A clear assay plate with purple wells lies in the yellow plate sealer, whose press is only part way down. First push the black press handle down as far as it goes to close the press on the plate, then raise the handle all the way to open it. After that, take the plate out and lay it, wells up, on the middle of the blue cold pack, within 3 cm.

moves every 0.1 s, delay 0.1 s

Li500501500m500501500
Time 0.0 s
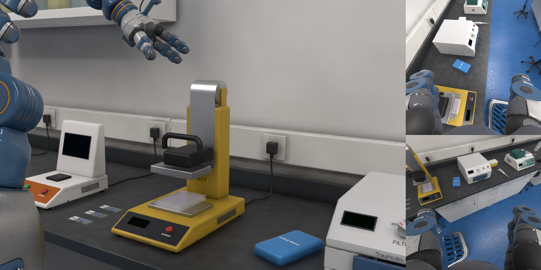C510 R444488377570557543549505413114t500428616i515570617m485570617e334446379 L478497504570565472462501408115t500572616i515429617m485429617e364455506

L500503504502500502500t500495500i500506500m500506500
L500508511506500504500t500488500i500512500m500512500
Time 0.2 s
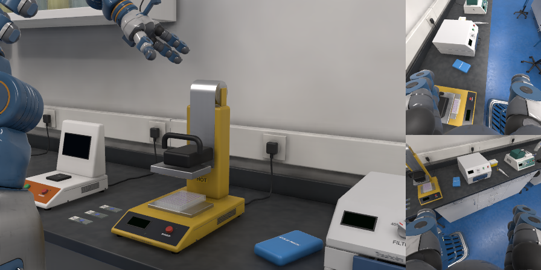C510 R444489377570557543549505413114t500428616i515570617m485570617e334446379 L478497504570566472462501408115t500572616i515430617m485430617e364455506

L501514518510500507500t500488500i500511500m500511500
L501519523512500509500t500490499i500511499m500511499
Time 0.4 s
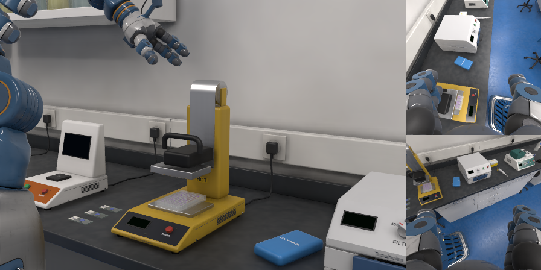C510 R444489377570557543549505413114t500428616i515570617m485570617e334446379 L478500507567570476461505408104t500564617i515438618m485438618e365453505

L501521527514499510500t500490499i500511499m500511499
L501522528515499511500t500489500i500511500m500511500
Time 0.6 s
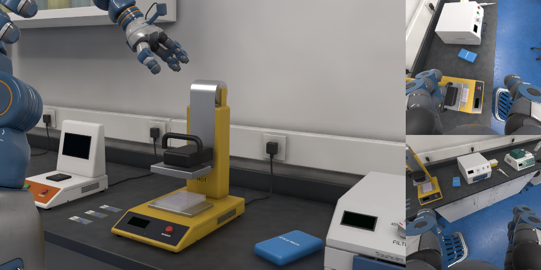C510 R444489377570557543549505413114t500428616i515570617m485570617e334446379 L478504512562577483461511409092t500559616i515444618m485444618e369451503

L500523528515500511500t500488500i500512500m500512500
L500523528515500511500t500488500i500512500m500512500
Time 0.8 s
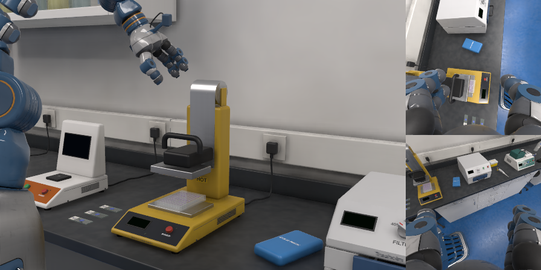C510 R444489377570557543549505413114t500428616i515570617m485570617e334446379 L478509519555583492460518410080t500552616i515450617m485450617e375448501

L501523528516499511500t500488500i500512500m500512500
L501522528516499511500t500488500i500512500m500512500
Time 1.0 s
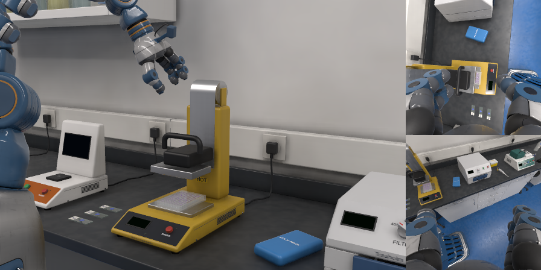C510 R444489377570557543549505413114t500428616i515570617m485570617e334446379 L478514525548588502458525413066t500545616i515457617m485457617e381446499

L501523528515500511500t500498500i500502500m500502500
L502526528515500511500t500491498i500507499m500507499
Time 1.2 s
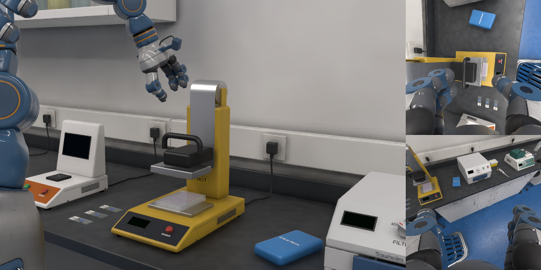C510 R444489377570557543549505413114t500428616i515570617m485570617e334446379 L478520531540591513456531416053t500539616i515463618m485463618e387444497

L504530527514499510500t500496500i500504500m500504500
L507535524512499508500t500494499i500505499m500505499
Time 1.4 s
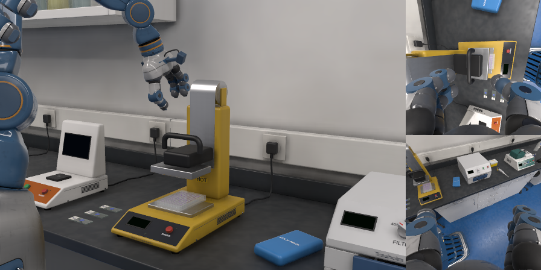C510 R444489377570557543549505413114t500428616i515570617m485570617e334446379 L479526537532592523453537420049t500537616i515465617m485465617e395443497

L508533518509500506500t500489497i500510498m500510498
L506527512506500504500t500498500i500502500m500502500
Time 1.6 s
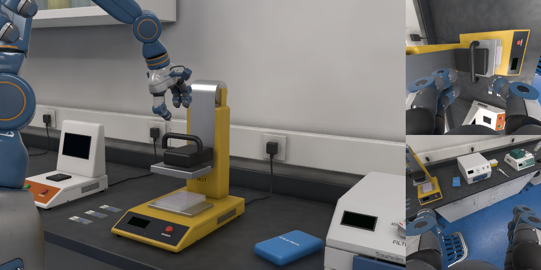C510 R444489377570557543549505413114t500428616i515570617m485570617e334446379 L481534542526592531451540423044t500534615i515467617m485467617e404443498

L504517507504500502500t500502501i500499501m500499501
L501508502
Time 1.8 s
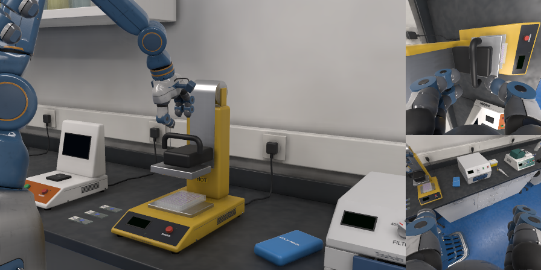C510 R444489377570557543549505413114t500428616i515570617m485570617e334446379 L482539545524591534450541424037t500530615i515470617m485470617e411444499

L500502500
hold
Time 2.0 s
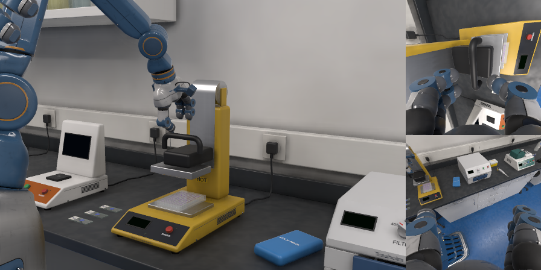C510 R444489377570557543549505413114t500428616i515570617m485570617e334446379 L482540545524591535450542425042t500533616i515468617m485468617e413445500

Li500499500m500499500
hold
Lt500499500i500501500m500501500
L501507503t500495500i500505500m500505500
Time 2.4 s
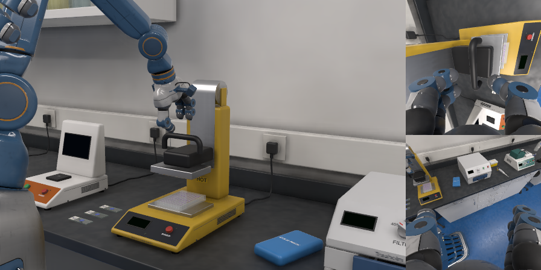C510 R444489377570557543549505413114t500428616i515570617m485570617e334446379 L482540545524591535450542425043t500534616i515468618m485468618e413445500

L503518508
L506525511t500495500i500505500m500505500
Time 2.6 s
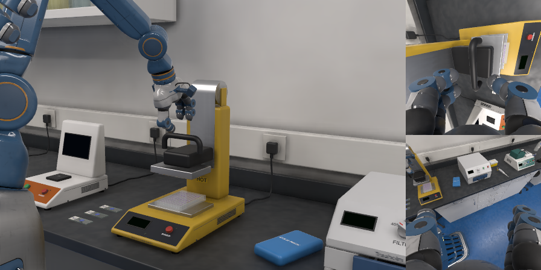C510 R444489377570557543549505413114t500428616i515570617m485570617e334446379 L482542545524591535450542425041t500533616i515469618m485469618e414445500

L507525511t500495500i500505500m500505500
L505520508t500495500i500505500m500505500
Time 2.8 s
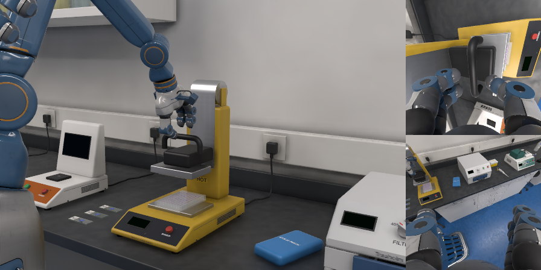C510 R444489377570557543549505413114t500428616i515570617m485570617e334446379 L483547548523591535450542425035t500529616i515472618m485472618e419447503

L503514505t500495500i500506500m500506500
L502509503t500495500i500506500m500506500
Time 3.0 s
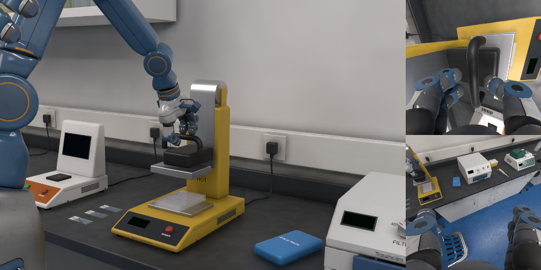C510 R444489377570557543549505413114t500428616i515570617m485570617e334446379 L485552550524591535450542425030t500527616i515474618m485474618e423449505

L501506503t500495500i500506500m500506500
L500503502t500495500i500506500m500506500
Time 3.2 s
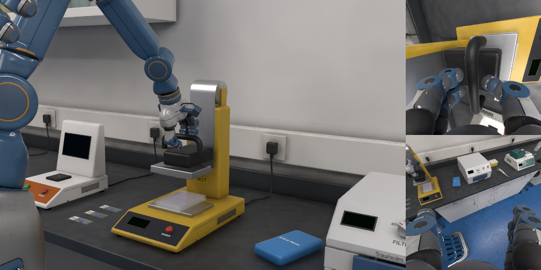C510 R444489377570557543549505413114t500428616i515570617m485570617e334446379 L485554550524591535450542425024t500524616i515477618m485477618e425450506

L500502501t500495500i500506500m500506500
L500502501t500495500i500506500m500506500
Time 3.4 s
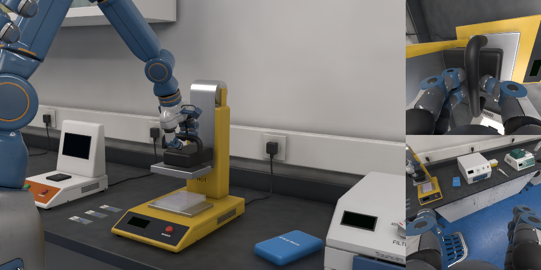C510 R444489377570557543549505413114t500428616i515570617m485570617e334446379 L486555551524591535450542424018t500521616i515480618m485480618e426450506

L501502501t500495500i500508502m500508502
Lt500495500i500508502m500508502
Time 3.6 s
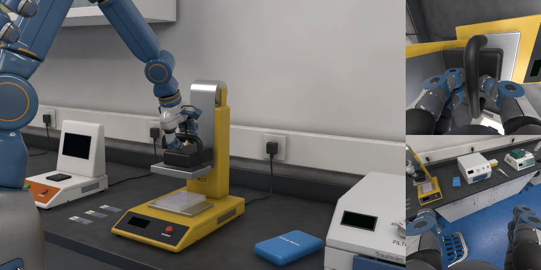C510 R444489377570557543549505413114t500428616i515570617m485570617e334446379 L486556551524591535450542425013t500518616i515483618m485483618e426450506

L501501501t500495500i500509500m500509500
L500502501t500494500i500508498m500508498
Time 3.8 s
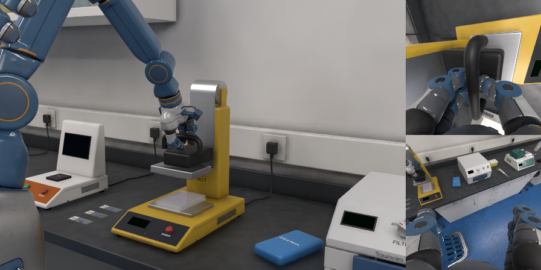C510 R444489377570557543549505413114t500428616i515570617m485570617e334446379 L486556551524591535450542425007t500516616i515486621m485486621e427450506

L500502501t500494500
L500502501t500498498i500502499m500502499
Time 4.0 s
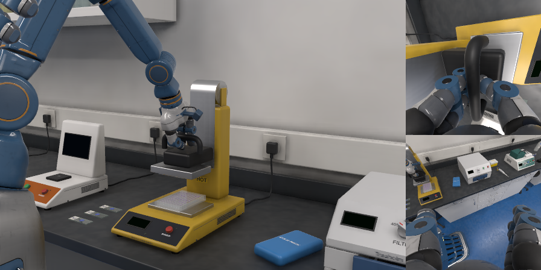C510 R444489377570557543549505413114t500428616i515570617m485570617e334446379 L486556552524591535450542425000t500513616i515491620m485491620e427451506

L500503501t500494495i500506497m500506497
L501504501t500489491i500511494m500511494
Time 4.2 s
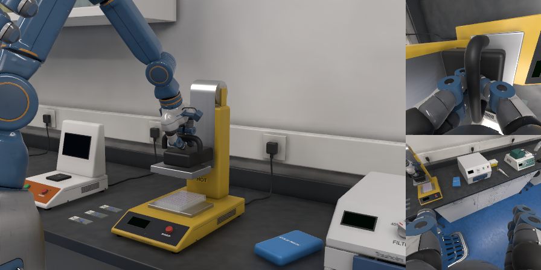C510 R444489377570557543549505413114t500428616i515570617m485570617e334446379 L486557552524591535450542425000t500510616i515492620m485492619e428451507

L501506501t500487490i500514492m500513492
L500510501
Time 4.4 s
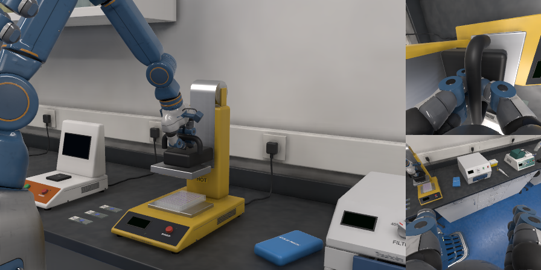C510 R444489377570557543549505413114t500428616i515570617m485570617e334446379 L486558552524591535450542425000t500507613i515496618m485496618e428451507

L500514501t500487492i499513491m501513491
L500520500m501512492
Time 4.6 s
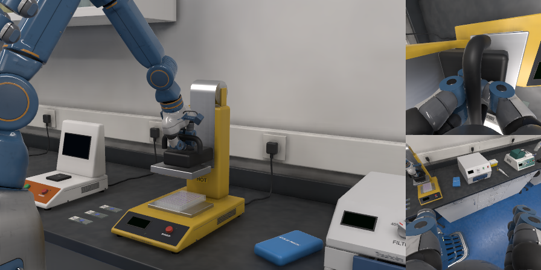C510 R444489377570557543549505413114t500428616i515570617m485570617e334446379 L487560553524591535450542425000t500505611i517498617m484498617e430452508

L500525500
L500526500t500489492m502512491
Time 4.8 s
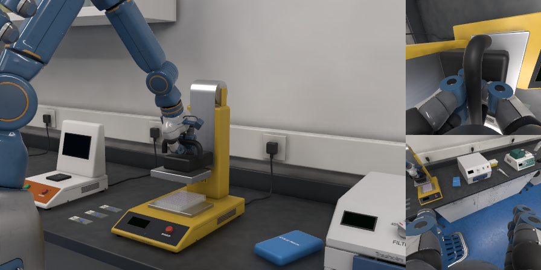C510 R444489377570557543549505413114t500428616i515570617m485570617e334446379 L487564553524591535450542425000t500503612i517499616m483498617e433454509

L500525500t500489492
L500522500e520512500
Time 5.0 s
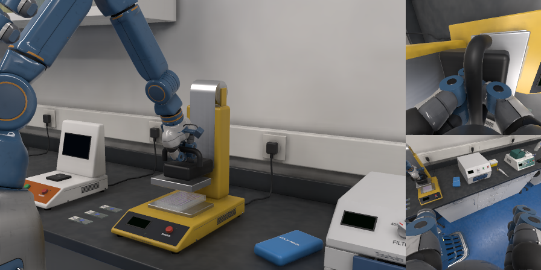C510 R444489377570557543549505413114t500428616i515570617m485570617e334446379 L487569553524591535450542425000t500502611i517499616m482500615e437456509

L500518499i497511492
L500513499m503511492
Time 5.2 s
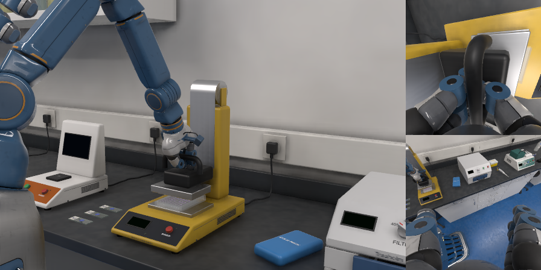C510 R444489377570557543549505413114t500428616i515570617m485570617e334446379 L487574553524591535450542425000t500501611i518500616m482500615e441459509

L500509500
L500504500t500490492
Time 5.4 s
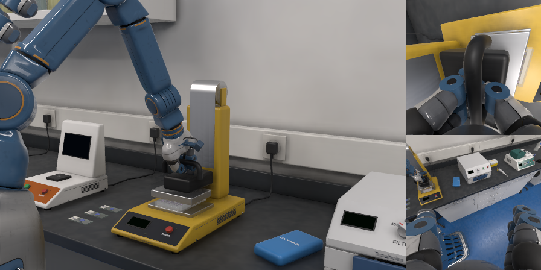C510 R444489377570557543549505413114t500428616i515570617m485570617e334446379 L487577553523591535450542425000t500500611i518500615m482500615e444461509

Lm503509494
hold
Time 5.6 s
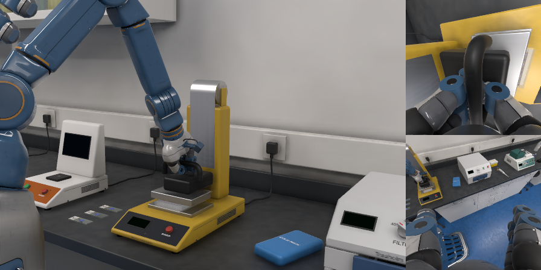C510 R444489377570557543549505413114t500428616i515570617m485570617e334446379 L487577553524590535450543425000t500500611i518501615m482501615e444461510

hold
Lt500490492
L499499500
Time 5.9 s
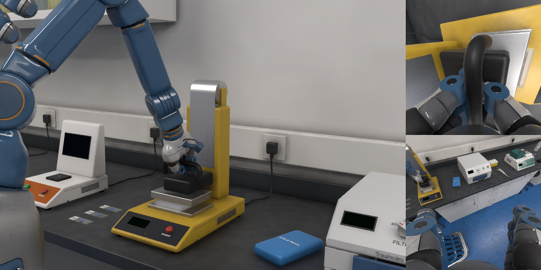C510 R444489377570557543549505413114t500428616i515570617m485570617e334446379 L487577553524590535450543425000t500500611i518501615m482501615e444461510

L499493500
L500484500e490491494
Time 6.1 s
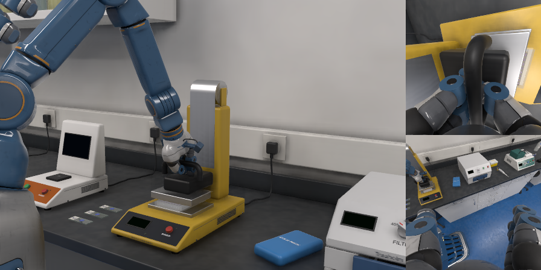C510 R444489377570557543549505413114t500428616i515570617m485570617e334446379 L487577553524591535450542425000t500500612i518501615m482501615e444461510

L500473500m503510493e481486497
L500462500i497510493e469481501
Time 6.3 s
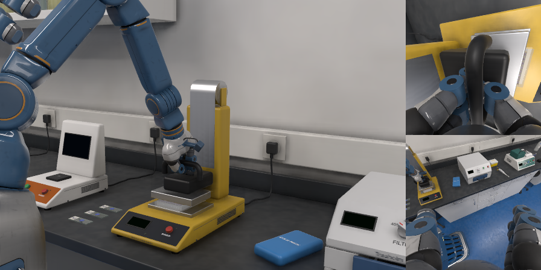C510 R445489377570557543549505413114t500428616i515570617m485570617e334446379 L487576553523591534449541424000t500501612i518501615m481501615e443460508

L500460500
L500460500
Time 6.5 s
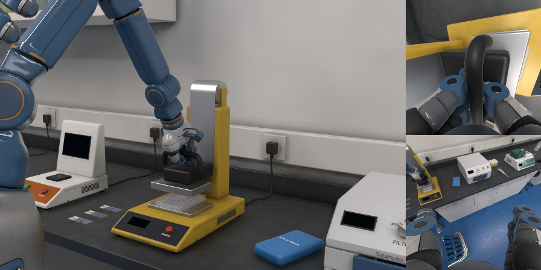C510 R444488377570557543549505413114t500428616i515570617m485570617e334446379 L487568553524590535450543425000t500501612i519501615m481501615e437456508

L499456498
L499461498
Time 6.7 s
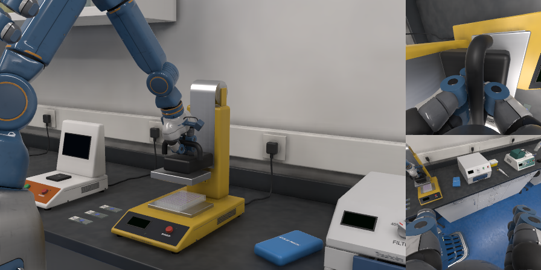C510 R444489377570557543549505413114t500428616i515570617m485570617e334446379 L487561553524591535450542425000t500501612i519502615m481502614e431453508

L499471499
L499481499
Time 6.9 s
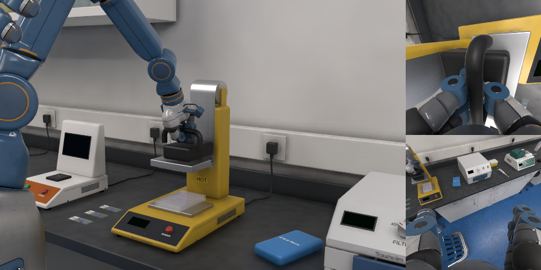C510 R444489377570557543549505413114t500428616i515570617m485570617e334446379 L487553553524591535450542425000t500501612i519501615m481502614e426450506

L499486499
hold
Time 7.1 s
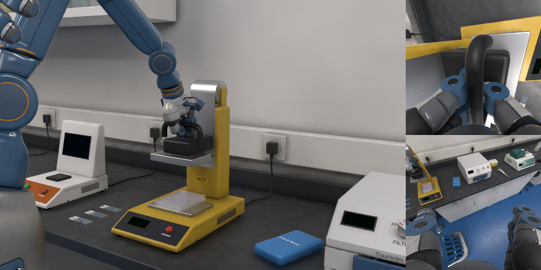C510 R444489377570557543549505413114t500428616i515570617m485570617e334446379 L487550553524591535450542425000t500501612i519501615m481502614e424449505

L499490499
hold
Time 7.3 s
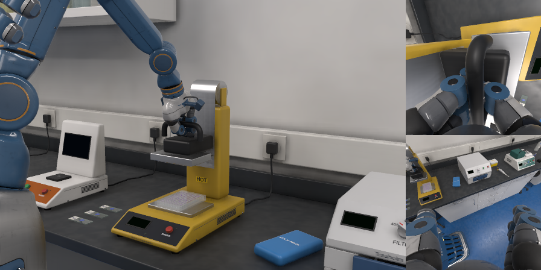C510 R445489377570557543549505413114t500428616i515570617m485570617e334446379 L487550553523591535450542425000t500501612i519502615m481502614e424449505

hold
L500494499t500494496i498505497m502505497
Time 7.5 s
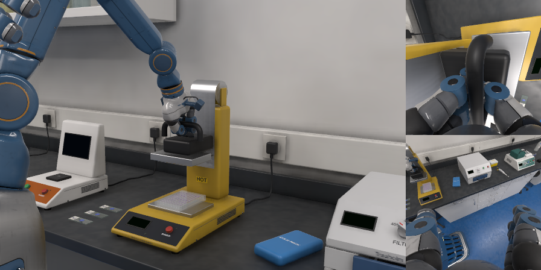C510 R445489377570557543549505413114t500428616i515570617m485570617e334446379 L487550553523591535450542425000t500501612i519502615m481502614e424449505

L499493499t500499500i500499500m500499500
L499491498t500501500
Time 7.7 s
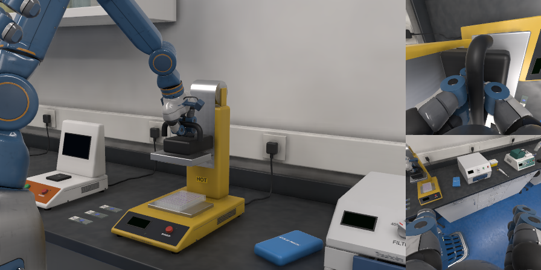C510 R445488377570557543549505413114t500428616i515570617m485570617e334446379 L487550553524591535450542425000t500501612i519501615m481502614e424449505

L498490497t500501499i500499500m500499500
L498489496t500501498i499499501m501498501
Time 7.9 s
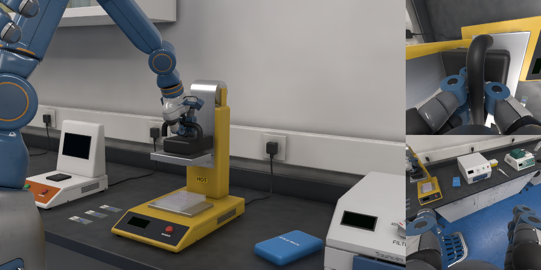C510 R445489377570557543549505413114t500428616i515570617m485570617e334446379 L487549553524590535450543425000t500504615i520500615m480501615e423449505

L496489495t500499498i499497502m501497502
L496488493t500505498i498490503m502490503
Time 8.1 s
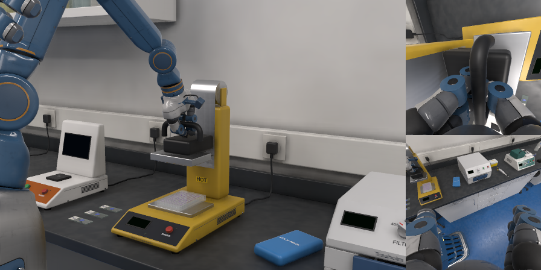C510 R445489377570557543549505413114t500428616i515570617m485570617e334446379 L487548553524590535450543425000t500509616i520501615m480501615e423448505

L495488493t500511497i497477499m503477499
L496487494t500514496i497471497m503471497
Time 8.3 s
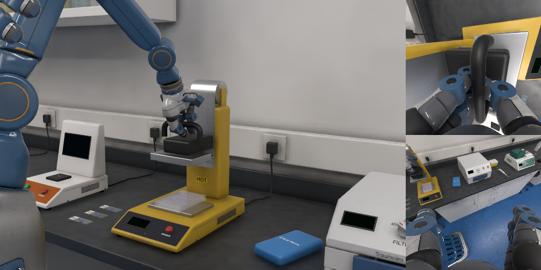C510 R445489377570557543549505413114t500428616i515570617m485570617e334446379 L487547553524590535450543425000t500514617i519498617m481498617e421448504

L496489495500500501500t500522495i497470498m503469498
L495490494501502502500t500523495i498477501m502477501
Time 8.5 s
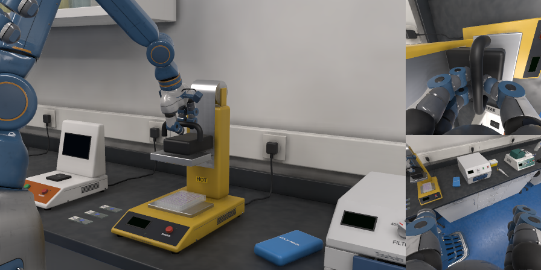C510 R444489377570557543549505413114t500428616i515570617m485570617e334446379 L486544551524590535450543425014t500523616i517486615m483486615e419447503

L493489491501505503500t500523497i499480502m501480502
L491487486502508504500t500517501i500482502m500482502
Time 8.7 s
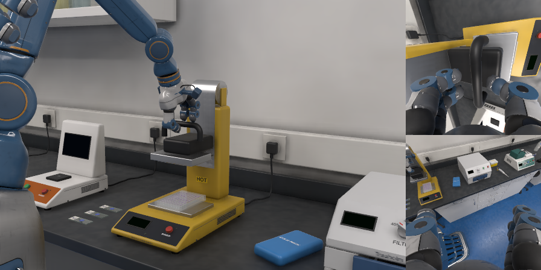C510 R444489377570557543549505413114t500428616i515570617m485570617e334446379 L485542550524590536448543426042t500535613i515470615m485470615e417446502

L488486483503512504500t500513503i500481501m500481501
L488490481504515505500t500515504i500482501m500480501
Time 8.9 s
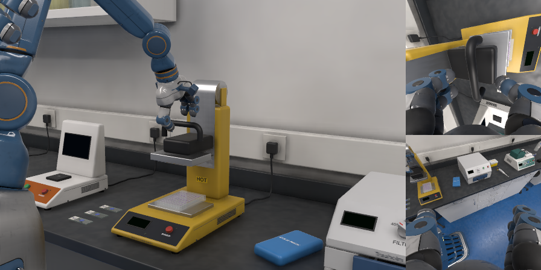C510 R444489377570557543549505413114t500428616i515570617m485570617e334446379 L483539547523590536443543430064t500547613i515460617m485461617e413445501

L488497480505516507500t500515502i500483500m500481500
L489503480505516507500t500513501i500484500m500488500
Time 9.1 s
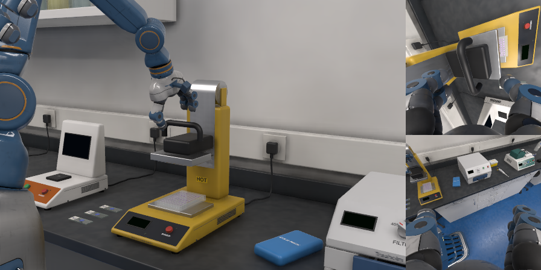C510 R444489377570557543549505413114t500428616i515570617m485570617e334446379 L480536543525590536434543438082t500554615i515450618m485450618e408444499

L490505480505516506500m500491500
L490506480505517506500
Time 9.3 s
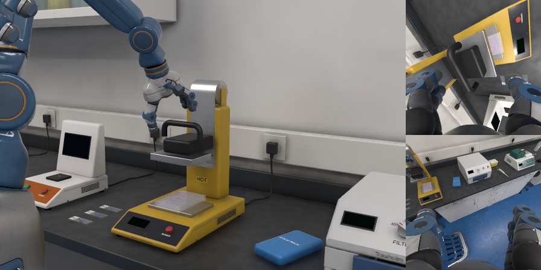C510 R444489377570557543549505413114t500428616i515570617m485570617e334446379 L478537538524590537424541449101t500564616i515440618m485440618e405443498

L491508481505517506500
L492510483505517507500
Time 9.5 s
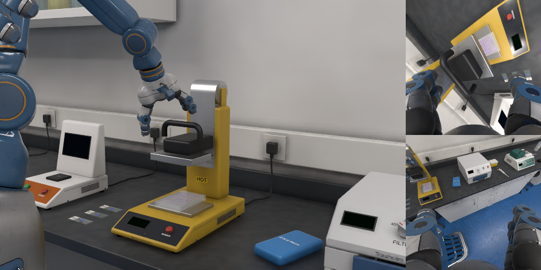C510 R444489377570557543549505413114t500428616i515570617m485570617e334446379 L476538534525589537417539461109t500567616i515435618m485436618e403443497

L493512485504517507500
L495515486504516507500
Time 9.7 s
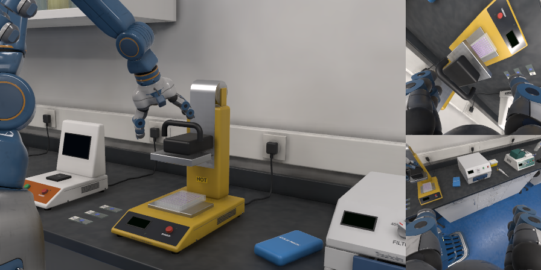C510 R444489377570557543549505413114t500428616i515570617m485570617e334446379 L474540530525589537410536474111t500567616i515434618m485435618e402443496

L496518487504516507500
L497521490503517506500
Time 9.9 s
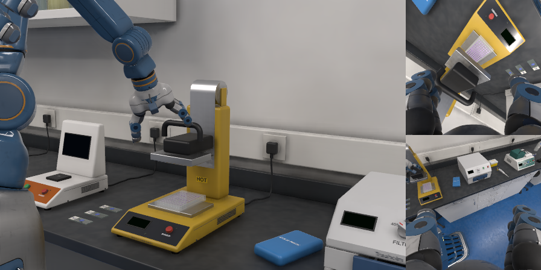C510 R444489377570557543549505413114t500428616i515570617m485570617e334446379 L473543527525589537406532487111t500567616i515434618m485435618e403443496

L499523492503517506500
L500526494503517507500
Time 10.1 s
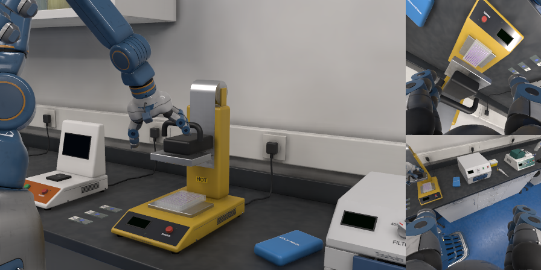C510 R444489377570557543549505413114t500428616i515570617m485570617e334446379 L472548524526590536404527500111t500567616i515434618m485435618e406443497

L501529495503517507500
L501532500504517507500
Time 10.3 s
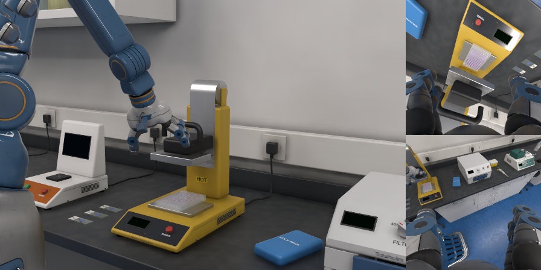C510 R444489377570557543549505413114t500428616i515570617m485570617e334446379 L472554523525590535403522514111t500567616i515434618m485435618e411444499

L501534505505516506500
L500536513506514504500
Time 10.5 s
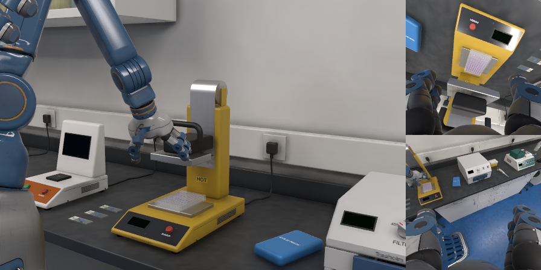C510 R444489377570557543549505413114t500428616i515570617m485570617e334446379 L473561523525591534405516527111t500567616i515434618m485435618e418446501

L500536519506513502500
L500529519505510501500
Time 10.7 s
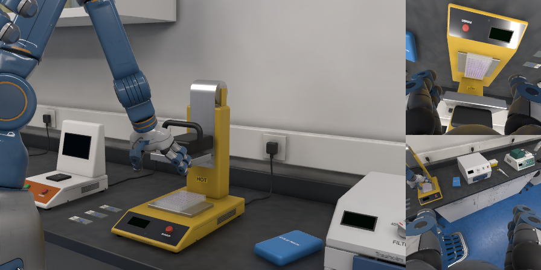C510 R444489377570557543549505413114t500428616i515570617m485570617e334446379 L473569525525590535408511538111t500567616i515434618m485435618e427450504

L500521515504507501500
L500511509503504500500
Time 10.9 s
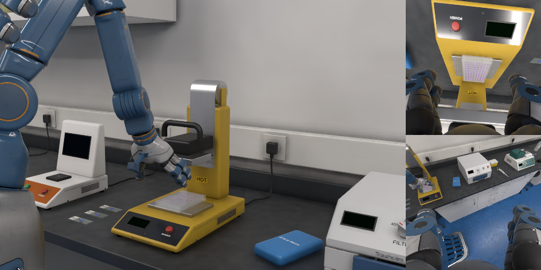C510 R444489377570557543549505413114t500428616i515570617m485570617e334446379 L473576529527589537411508546111t500567616i515434618m485435618e434454508

L500504504
hold
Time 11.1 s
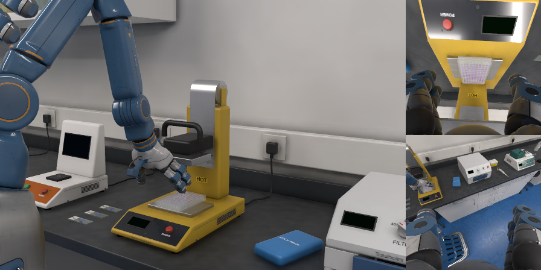C510 R444489377570557543549505413114t500428616i515570617m485570617e334446379 L473579532528588538413507549111t500567616i515434618m485435618e437457510

hold
hold
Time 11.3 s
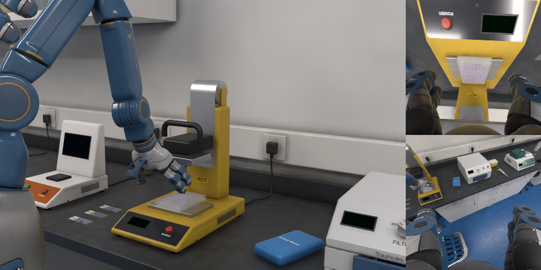C510 R444489377570557543549505413114t500428616i515570617m485570617e334446379 L473580532528588538413507549111t500567616i515434618m485435618e437457510

L504509506t500496500i500504500m500504500
L508518512
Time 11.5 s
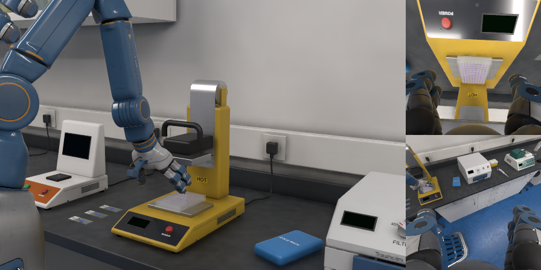C510 R444489377570557543549505413114t500428616i515570617m485570617e334446379 L473580532529588538413507549110t500567616i515434618m485435618e437457510

L510523515t500496500i500504500
L510525516t500496500i500504500m500503500
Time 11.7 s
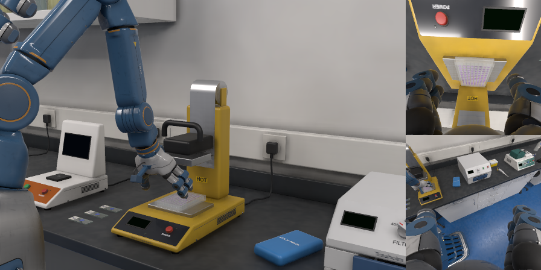C510 R444489377570557543549505413114t500428616i515570617m485570617e334446379 L475585535528588538413507549104t500564616i515437618m485438618e441461513

L509522514t500496500i500504500m500503500
L507517510t500496500i500504500m500503500
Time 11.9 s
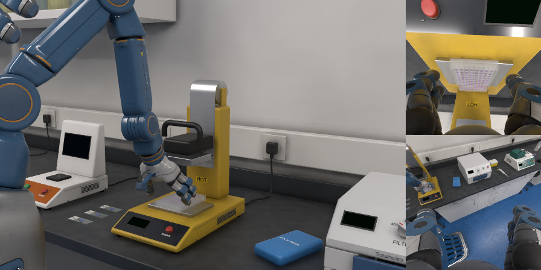C510 R444489377570557543549505413114t500428616i515570617m485570617e334446379 L477591539528588538413507549100t500562616i515439618m485439618e445466516

L503511506t500496500i500504500m500503500
L502506503t500496500i500504500m500503500
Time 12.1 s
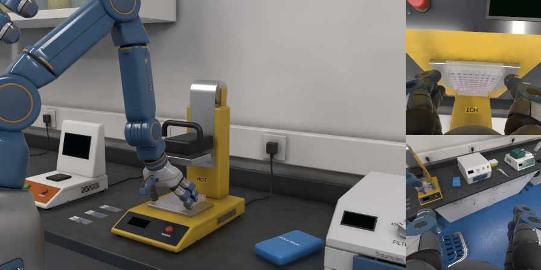C510 R444489377570557543549505413114t500428616i515570617m485570617e334446379 L479594541528588538413507549096t500560616i515442618m485441618e448470519

Li500504500m500504500
Lt500496500i500504500
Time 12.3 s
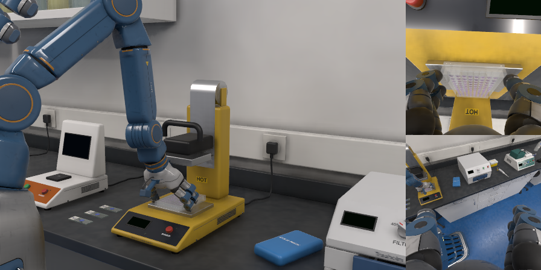C510 R444489377570557543549505413114t500428616i515570617m485570617e334446379 L479595541528588538413507549093t500559616i515444618m485443618e448471519

Lt500496500i500504500m500504500
Lt500496500i500505500m500504500
Lt500495500
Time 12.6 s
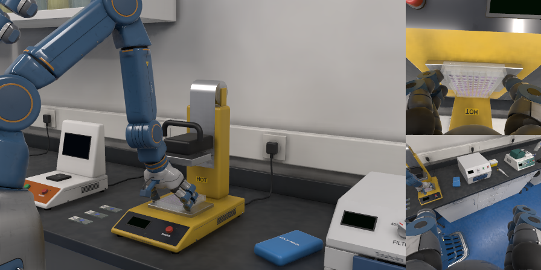C510 R444489377570557543549505413114t500428616i515570617m485570617e334446379 L479595541528588538413507549087t500556616i515446617m485446618e449471519

Lt500495500i500505500m500504500
Lt500495500i501505500m500504500
Lt500495500i501505500m500504500
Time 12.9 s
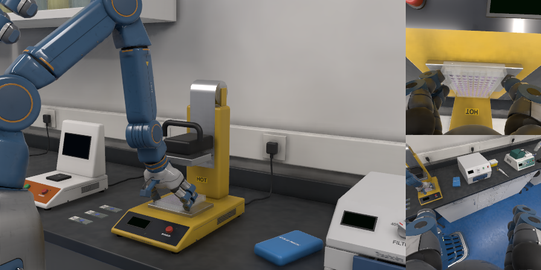C510 R444489377570557543549505413114t500428616i515570617m485570617e334446379 L479595541528588538413507549083t500554616i515448617m485449618e448471519

Lt500499500i501500500m500504499
Lm500504499
Lm500505500
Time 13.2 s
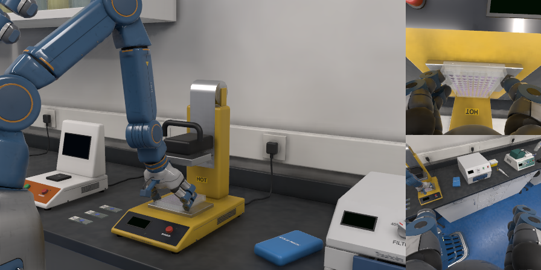C510 R444489377570557543549505413114t500428616i515570617m485570617e334446379 L479595541528588538413507549080t500553616i515449617m485452617e448471519

Lm500505500
Lm500505500
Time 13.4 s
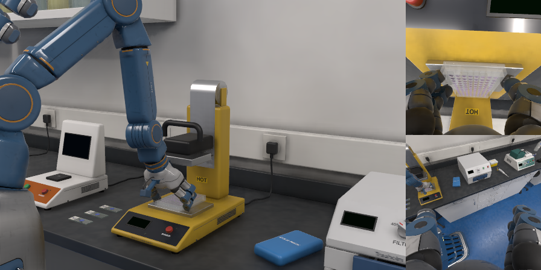C510 R444489377570557543549505413114t500428616i515570617m485570617e334446379 L479595541528588538413507549079t500553616i515449617m485454617e448471519

Lm500505500
Lt500496500i501503500m500502500
Lt500489500i501508500m500507499
Lt500482499i500513499m500512498
Lt500481499i500514500m500514498
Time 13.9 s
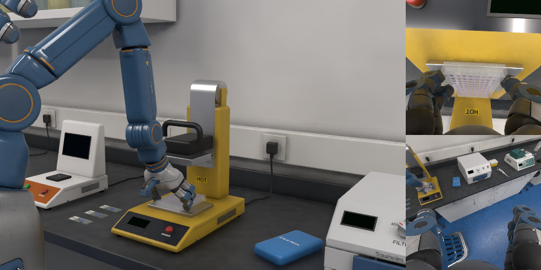C510 R444489377570557543549505413114t500428616i515570617m485570617e334446379 L479595541528588538413507549077t500553615i515449617m485456617e448471519

Li500515499m500515497
Lt500482498m500516497
L500500500
L499498499
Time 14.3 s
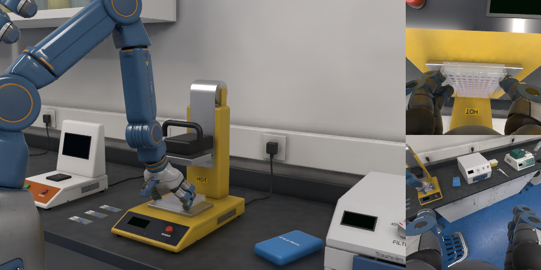C510 R444489377570557543549505413114t500428616i515570617m485570617e334446379 L479595541528588538413507549075t500551616i515450617m485456617e448471519

L498494496
L496487491
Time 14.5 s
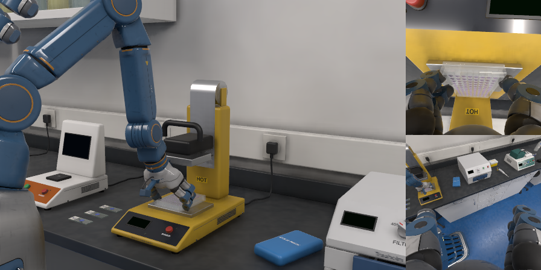C510 R444489377570557543549505413114t500428616i515570617m485570617e334446379 L479594541528588538413507549075t500551616i515450617m485456618e448471519

L495483486
L496482482
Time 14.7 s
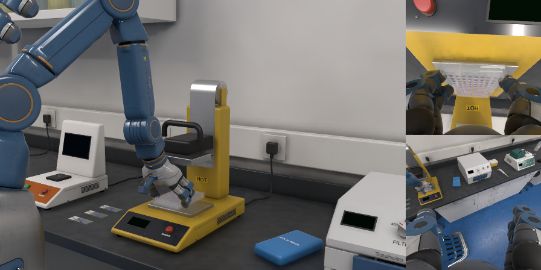C510 R444489377570557543549505413114t500428616i515570617m485570617e334446379 L478591538529588538413507549075t500551616i515450617m485456618e447468518

L496485481
L497490486
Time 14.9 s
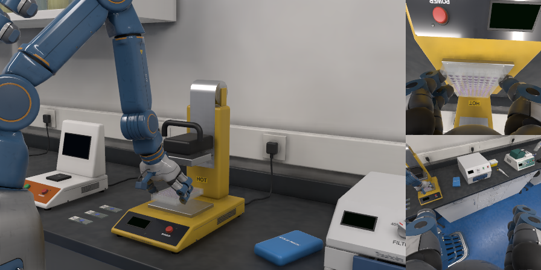C510 R444489377570557543549505413114t500428616i515570617m485570617e334446379 L477587534529588538413507549075t500551616i515450617m485456618e445465515

L499494491
L500497496
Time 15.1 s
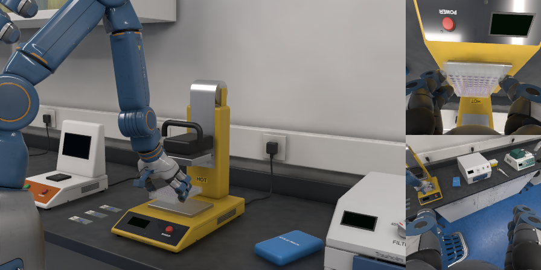C510 R444489377570557543549505413114t500428616i515570617m485570617e334446379 L476585531528588538413507549075t500551616i515450617m485456618e443462513

hold
hold
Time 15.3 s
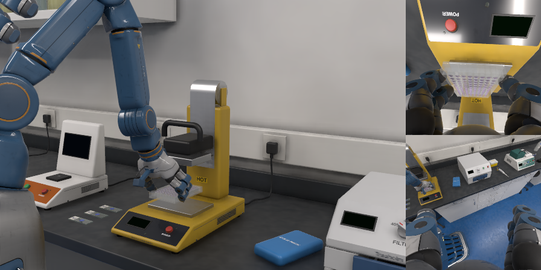C510 R444489377570557543549505413114t500428616i515570617m485570617e334446379 L477585531528588538413507549075t500551616i515450617m485456618e443462512

L510500493500501500500
L521500485500503500500
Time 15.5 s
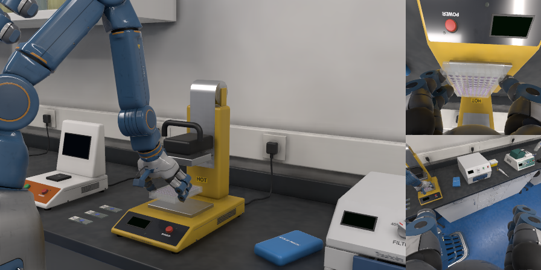C510 R444489377570557543549505413114t500428616i515570617m485570617e334446379 L477585530528588538413507549075t500551616i515450617m485456618e443462512

L532499477500504500500
L540499473500505500500
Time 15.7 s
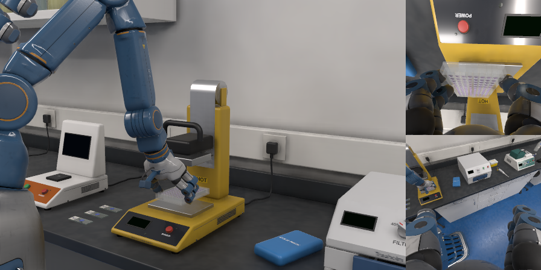C510 R444489377570557543549505413114t500428616i515570617m485570617e334446379 L483585526529588537415507551075t500551616i515450617m485456618e445462511

L544500472500506500500
L545501474500506500500
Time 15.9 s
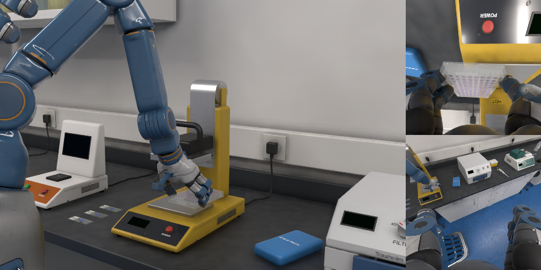C510 R444489377570557543549505413114t500428616i515570617m485570617e334446379 L492585520531588536417507555075t500551616i515450617m485456618e449464508

L546501477500507500500
L547501480500508499500
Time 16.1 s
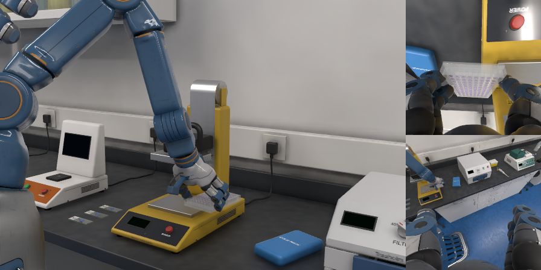C510 R444489377570557543549505413114t500428616i515570617m485570617e334446379 L503585515532588534419506559075t500551616i515450617m485456618e453466505

L548501481500508499500
L548503482500508500500
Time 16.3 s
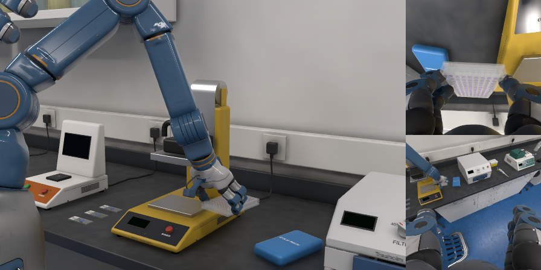C510 R444489377570557543549505413114t500428616i515570617m485570617e334446379 L513586510535588532423507564075t500551616i515450617m485456618e458469502

L548506482500508500500
L546508481500507499500e520524494
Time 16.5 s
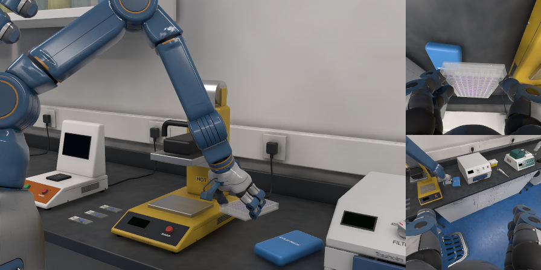C510 R444489377570557543549505413114t500428616i515570617m485570617e334446379 L524587506536588530427506568075t500551616i515450617m485456618e462473499

L539510483500506499500
L529511487500505499500
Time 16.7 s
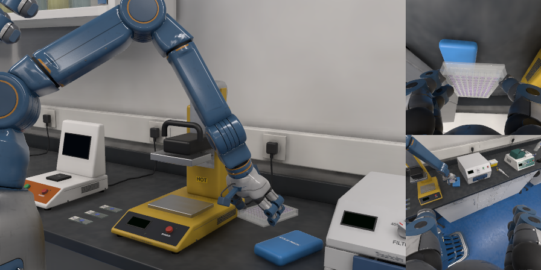C510 R444489377570557543549505413114t500428616i515570617m485570617e334446379 L534589502538588528431507572075t500551616i515450617m485456618e467478498

L519508491
L511504495500502500500
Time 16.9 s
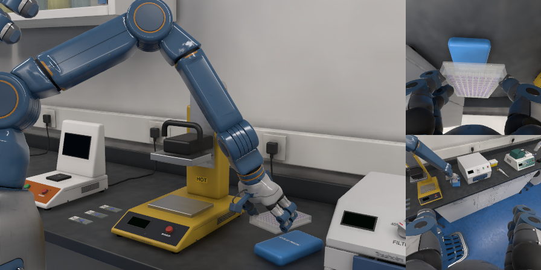C510 R444489377570557543549505413114t500428616i515570617m485570617e334446379 L540592500539588527433507574075t500551616i515450617m485456618e470483496

L504501498500501500500
hold
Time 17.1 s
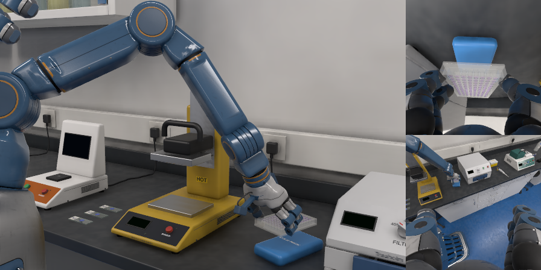C510 R444489377570557543549505413114t500428616i515570617m485570617e334446379 L542592499539588527434507575075t500551616i515450617m485456618e472485496

hold
hold
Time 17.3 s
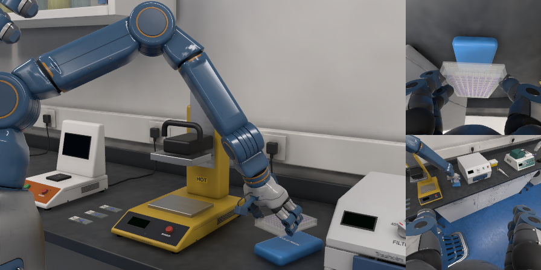C510 R444489377570557543549505413114t500428616i515570617m485570617e334446379 L542592499539588527434507574075t500551616i515450617m485456618e472486496

L502506502
L505512503
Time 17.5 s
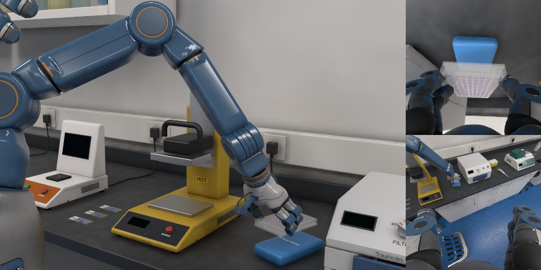C510 R444489377570557543549505413114t500428616i515570617m485570617e334446379 L542593499539588527434507574075t500551616i515450617m485456618e472485496

L506516504
L506518504500501500500
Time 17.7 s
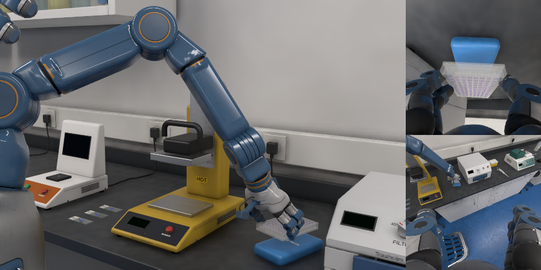C510 R444489377570557543549505413114t500428616i515570617m485570617e334446379 L543596499539588527434507574075t500551616i515450617m485456618e473488496

L504516503
L502512502
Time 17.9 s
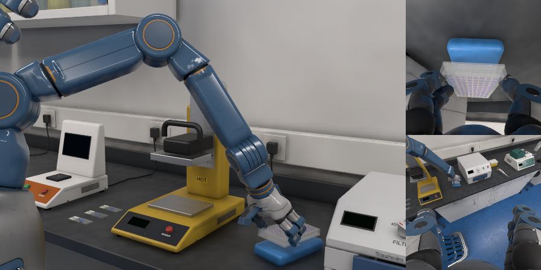C510 R444489377570557543549505413114t500428616i515570617m485570617e334446379 L544600500539588526434507575075t500551616i515450617m485456618e475492496

L501508501
L500504500
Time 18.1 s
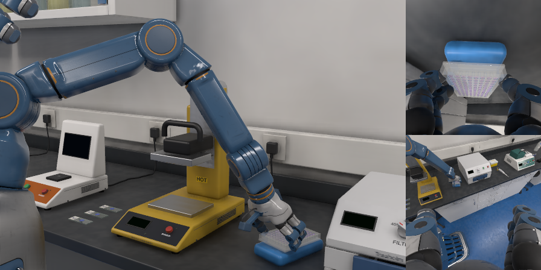C510 R444489377570557543549505413114t500428616i515570617m485570617e334446379 L545603501539588526434507575075t500551616i515450617m485456618e476494496

L500502500
hold
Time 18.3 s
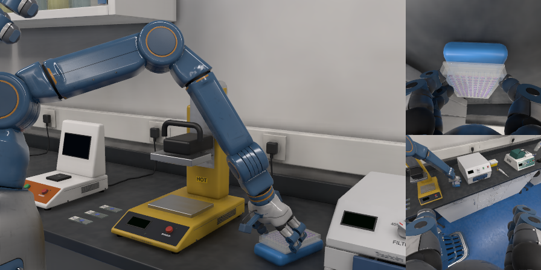C510 R444489377570557543549505413114t500428616i515570617m485570617e334446379 L545603501539588526434507575075t500551616i515450617m485456618e476495495

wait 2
L499500500t500491500i500508500m501508499
L499499500t500499500i500501500m501500500
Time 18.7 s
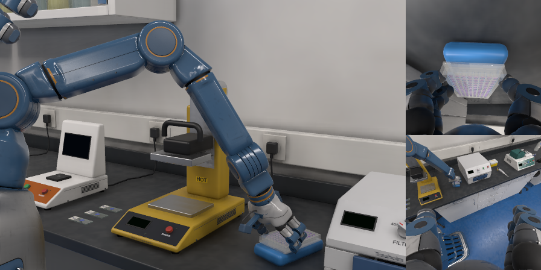C510 R444489377570557543549505413114t500428616i515570617m485570617e334446379 L545604501540588526434507575076t500551616i514450617m484455618e476495495

L500498500t500501500i500499500m500499500
L500497500t500502500i500499500m500498500
L500496500t500502500i500499500m500497500
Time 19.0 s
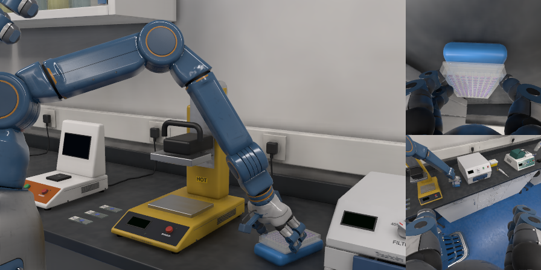C510 R444489377570557543549505413114t500428616i515570617m485570617e334446379 L545603501539588526434507575078t500552615i515448617m485455618e476495495

L499494499t500503500i500498500m500496500
L497488498t500508500i500491500m500488500
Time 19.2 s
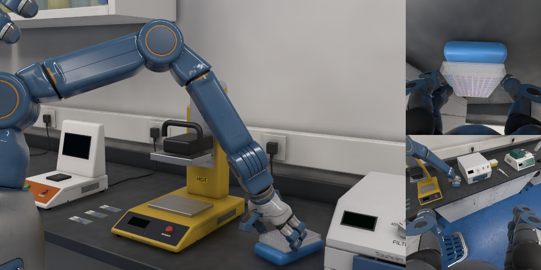C510 R444489377570557543549505413114t500428616i515570617m485570617e334446379 L545603501539588526434507575080t500553616i515447617m485454618e476494495

L495481497m500488500
L491473494i500495500
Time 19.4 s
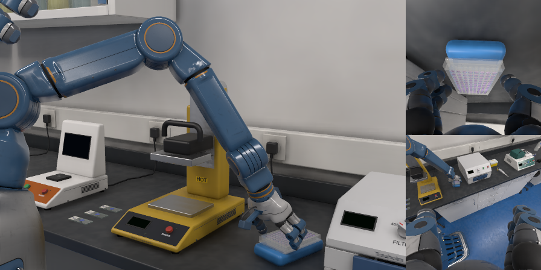C510 R444489377570557543549505413114t500428616i515570617m485570617e334446379 L544600500539588526434507575085t500555616i515445617m485450618e475492495

L487467491
L484465489i501501500
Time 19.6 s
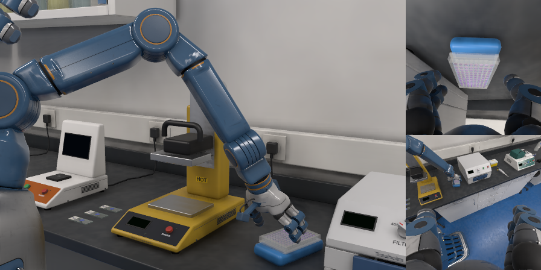C510 R444489377570557543549505413114t500428616i515570617m485570617e334446379 L543595499539588526434507575096t500560616i515440617m485443618e473487495

L483466488
L485469489
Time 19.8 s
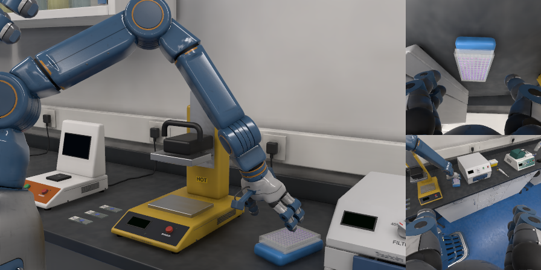C510 R444489377570557543549505413114t500428616i515570617m485570617e334446379 L539587496540588526434507575097t500561616i515440617m485442618e469480495

L488474490e485481503
L491482493
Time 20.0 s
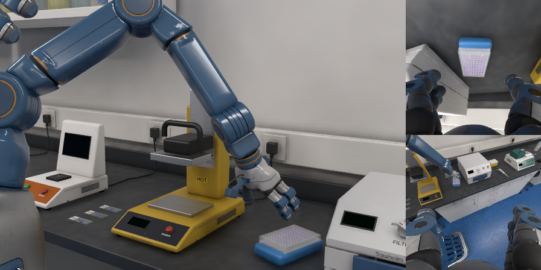C510 R444489377570557543549505413114t500428616i515570617m485570617e334446379 L536580494540588526434507575097t500561616i515441617m485441618e465474495

L493488497
L497494498
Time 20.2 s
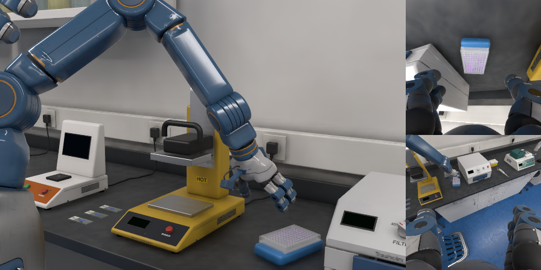C510 R444489377570557543549505413114t500428616i515570617m485570617e334446379 L534575492539588526434507575097t500561616i516441617m485441618e462471495

L499498499
hold
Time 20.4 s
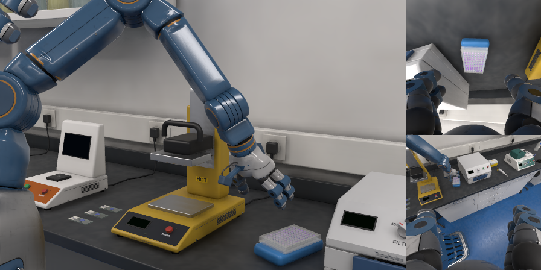C510 R444489377570557543549505413114t500428616i515570617m485570617e334446379 L533574492539588526434507575097t500561616i516441617m485441618e461470495

hold
hold
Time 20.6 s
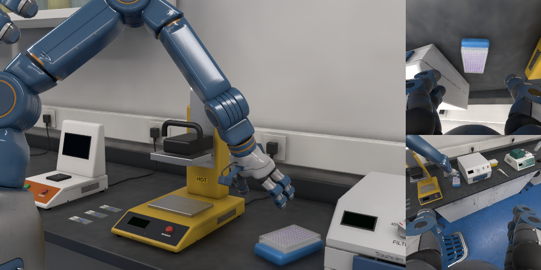C510 R444489377570557543549505413114t500428616i515570617m485570617e334446379 L533574492539588526434507575097t500561616i516441617m485441618e461470495

hold
hold
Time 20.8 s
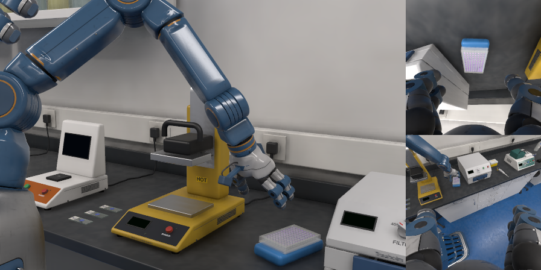C510 R444489377570557543549505413114t500428616i515570617m485570617e334446379 L533574492539588526434507575097t500561616i516441617m485441618e461470495

hold
hold
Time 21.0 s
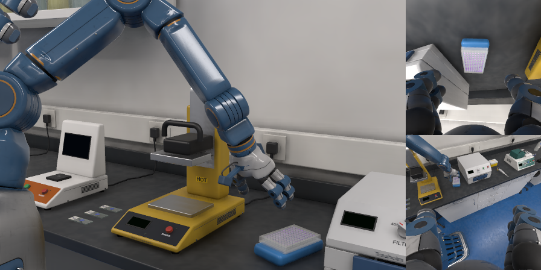C510 R444489377570557543549505413114t500428616i515570617m485570617e334446379 L533574492539588526434507575097t500561616i516441617m485441618e461470495

hold
hold
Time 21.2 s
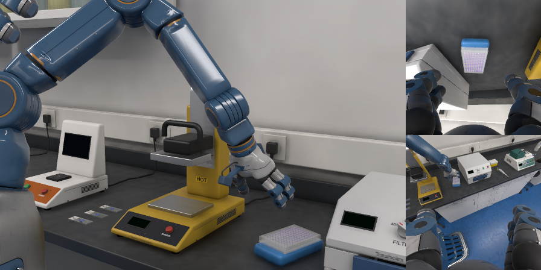C510 R444489377570557543549505413114t500428616i515570617m485570617e334446379 L533574492539588526434507575097t500561616i516441617m485441618e461470495

done
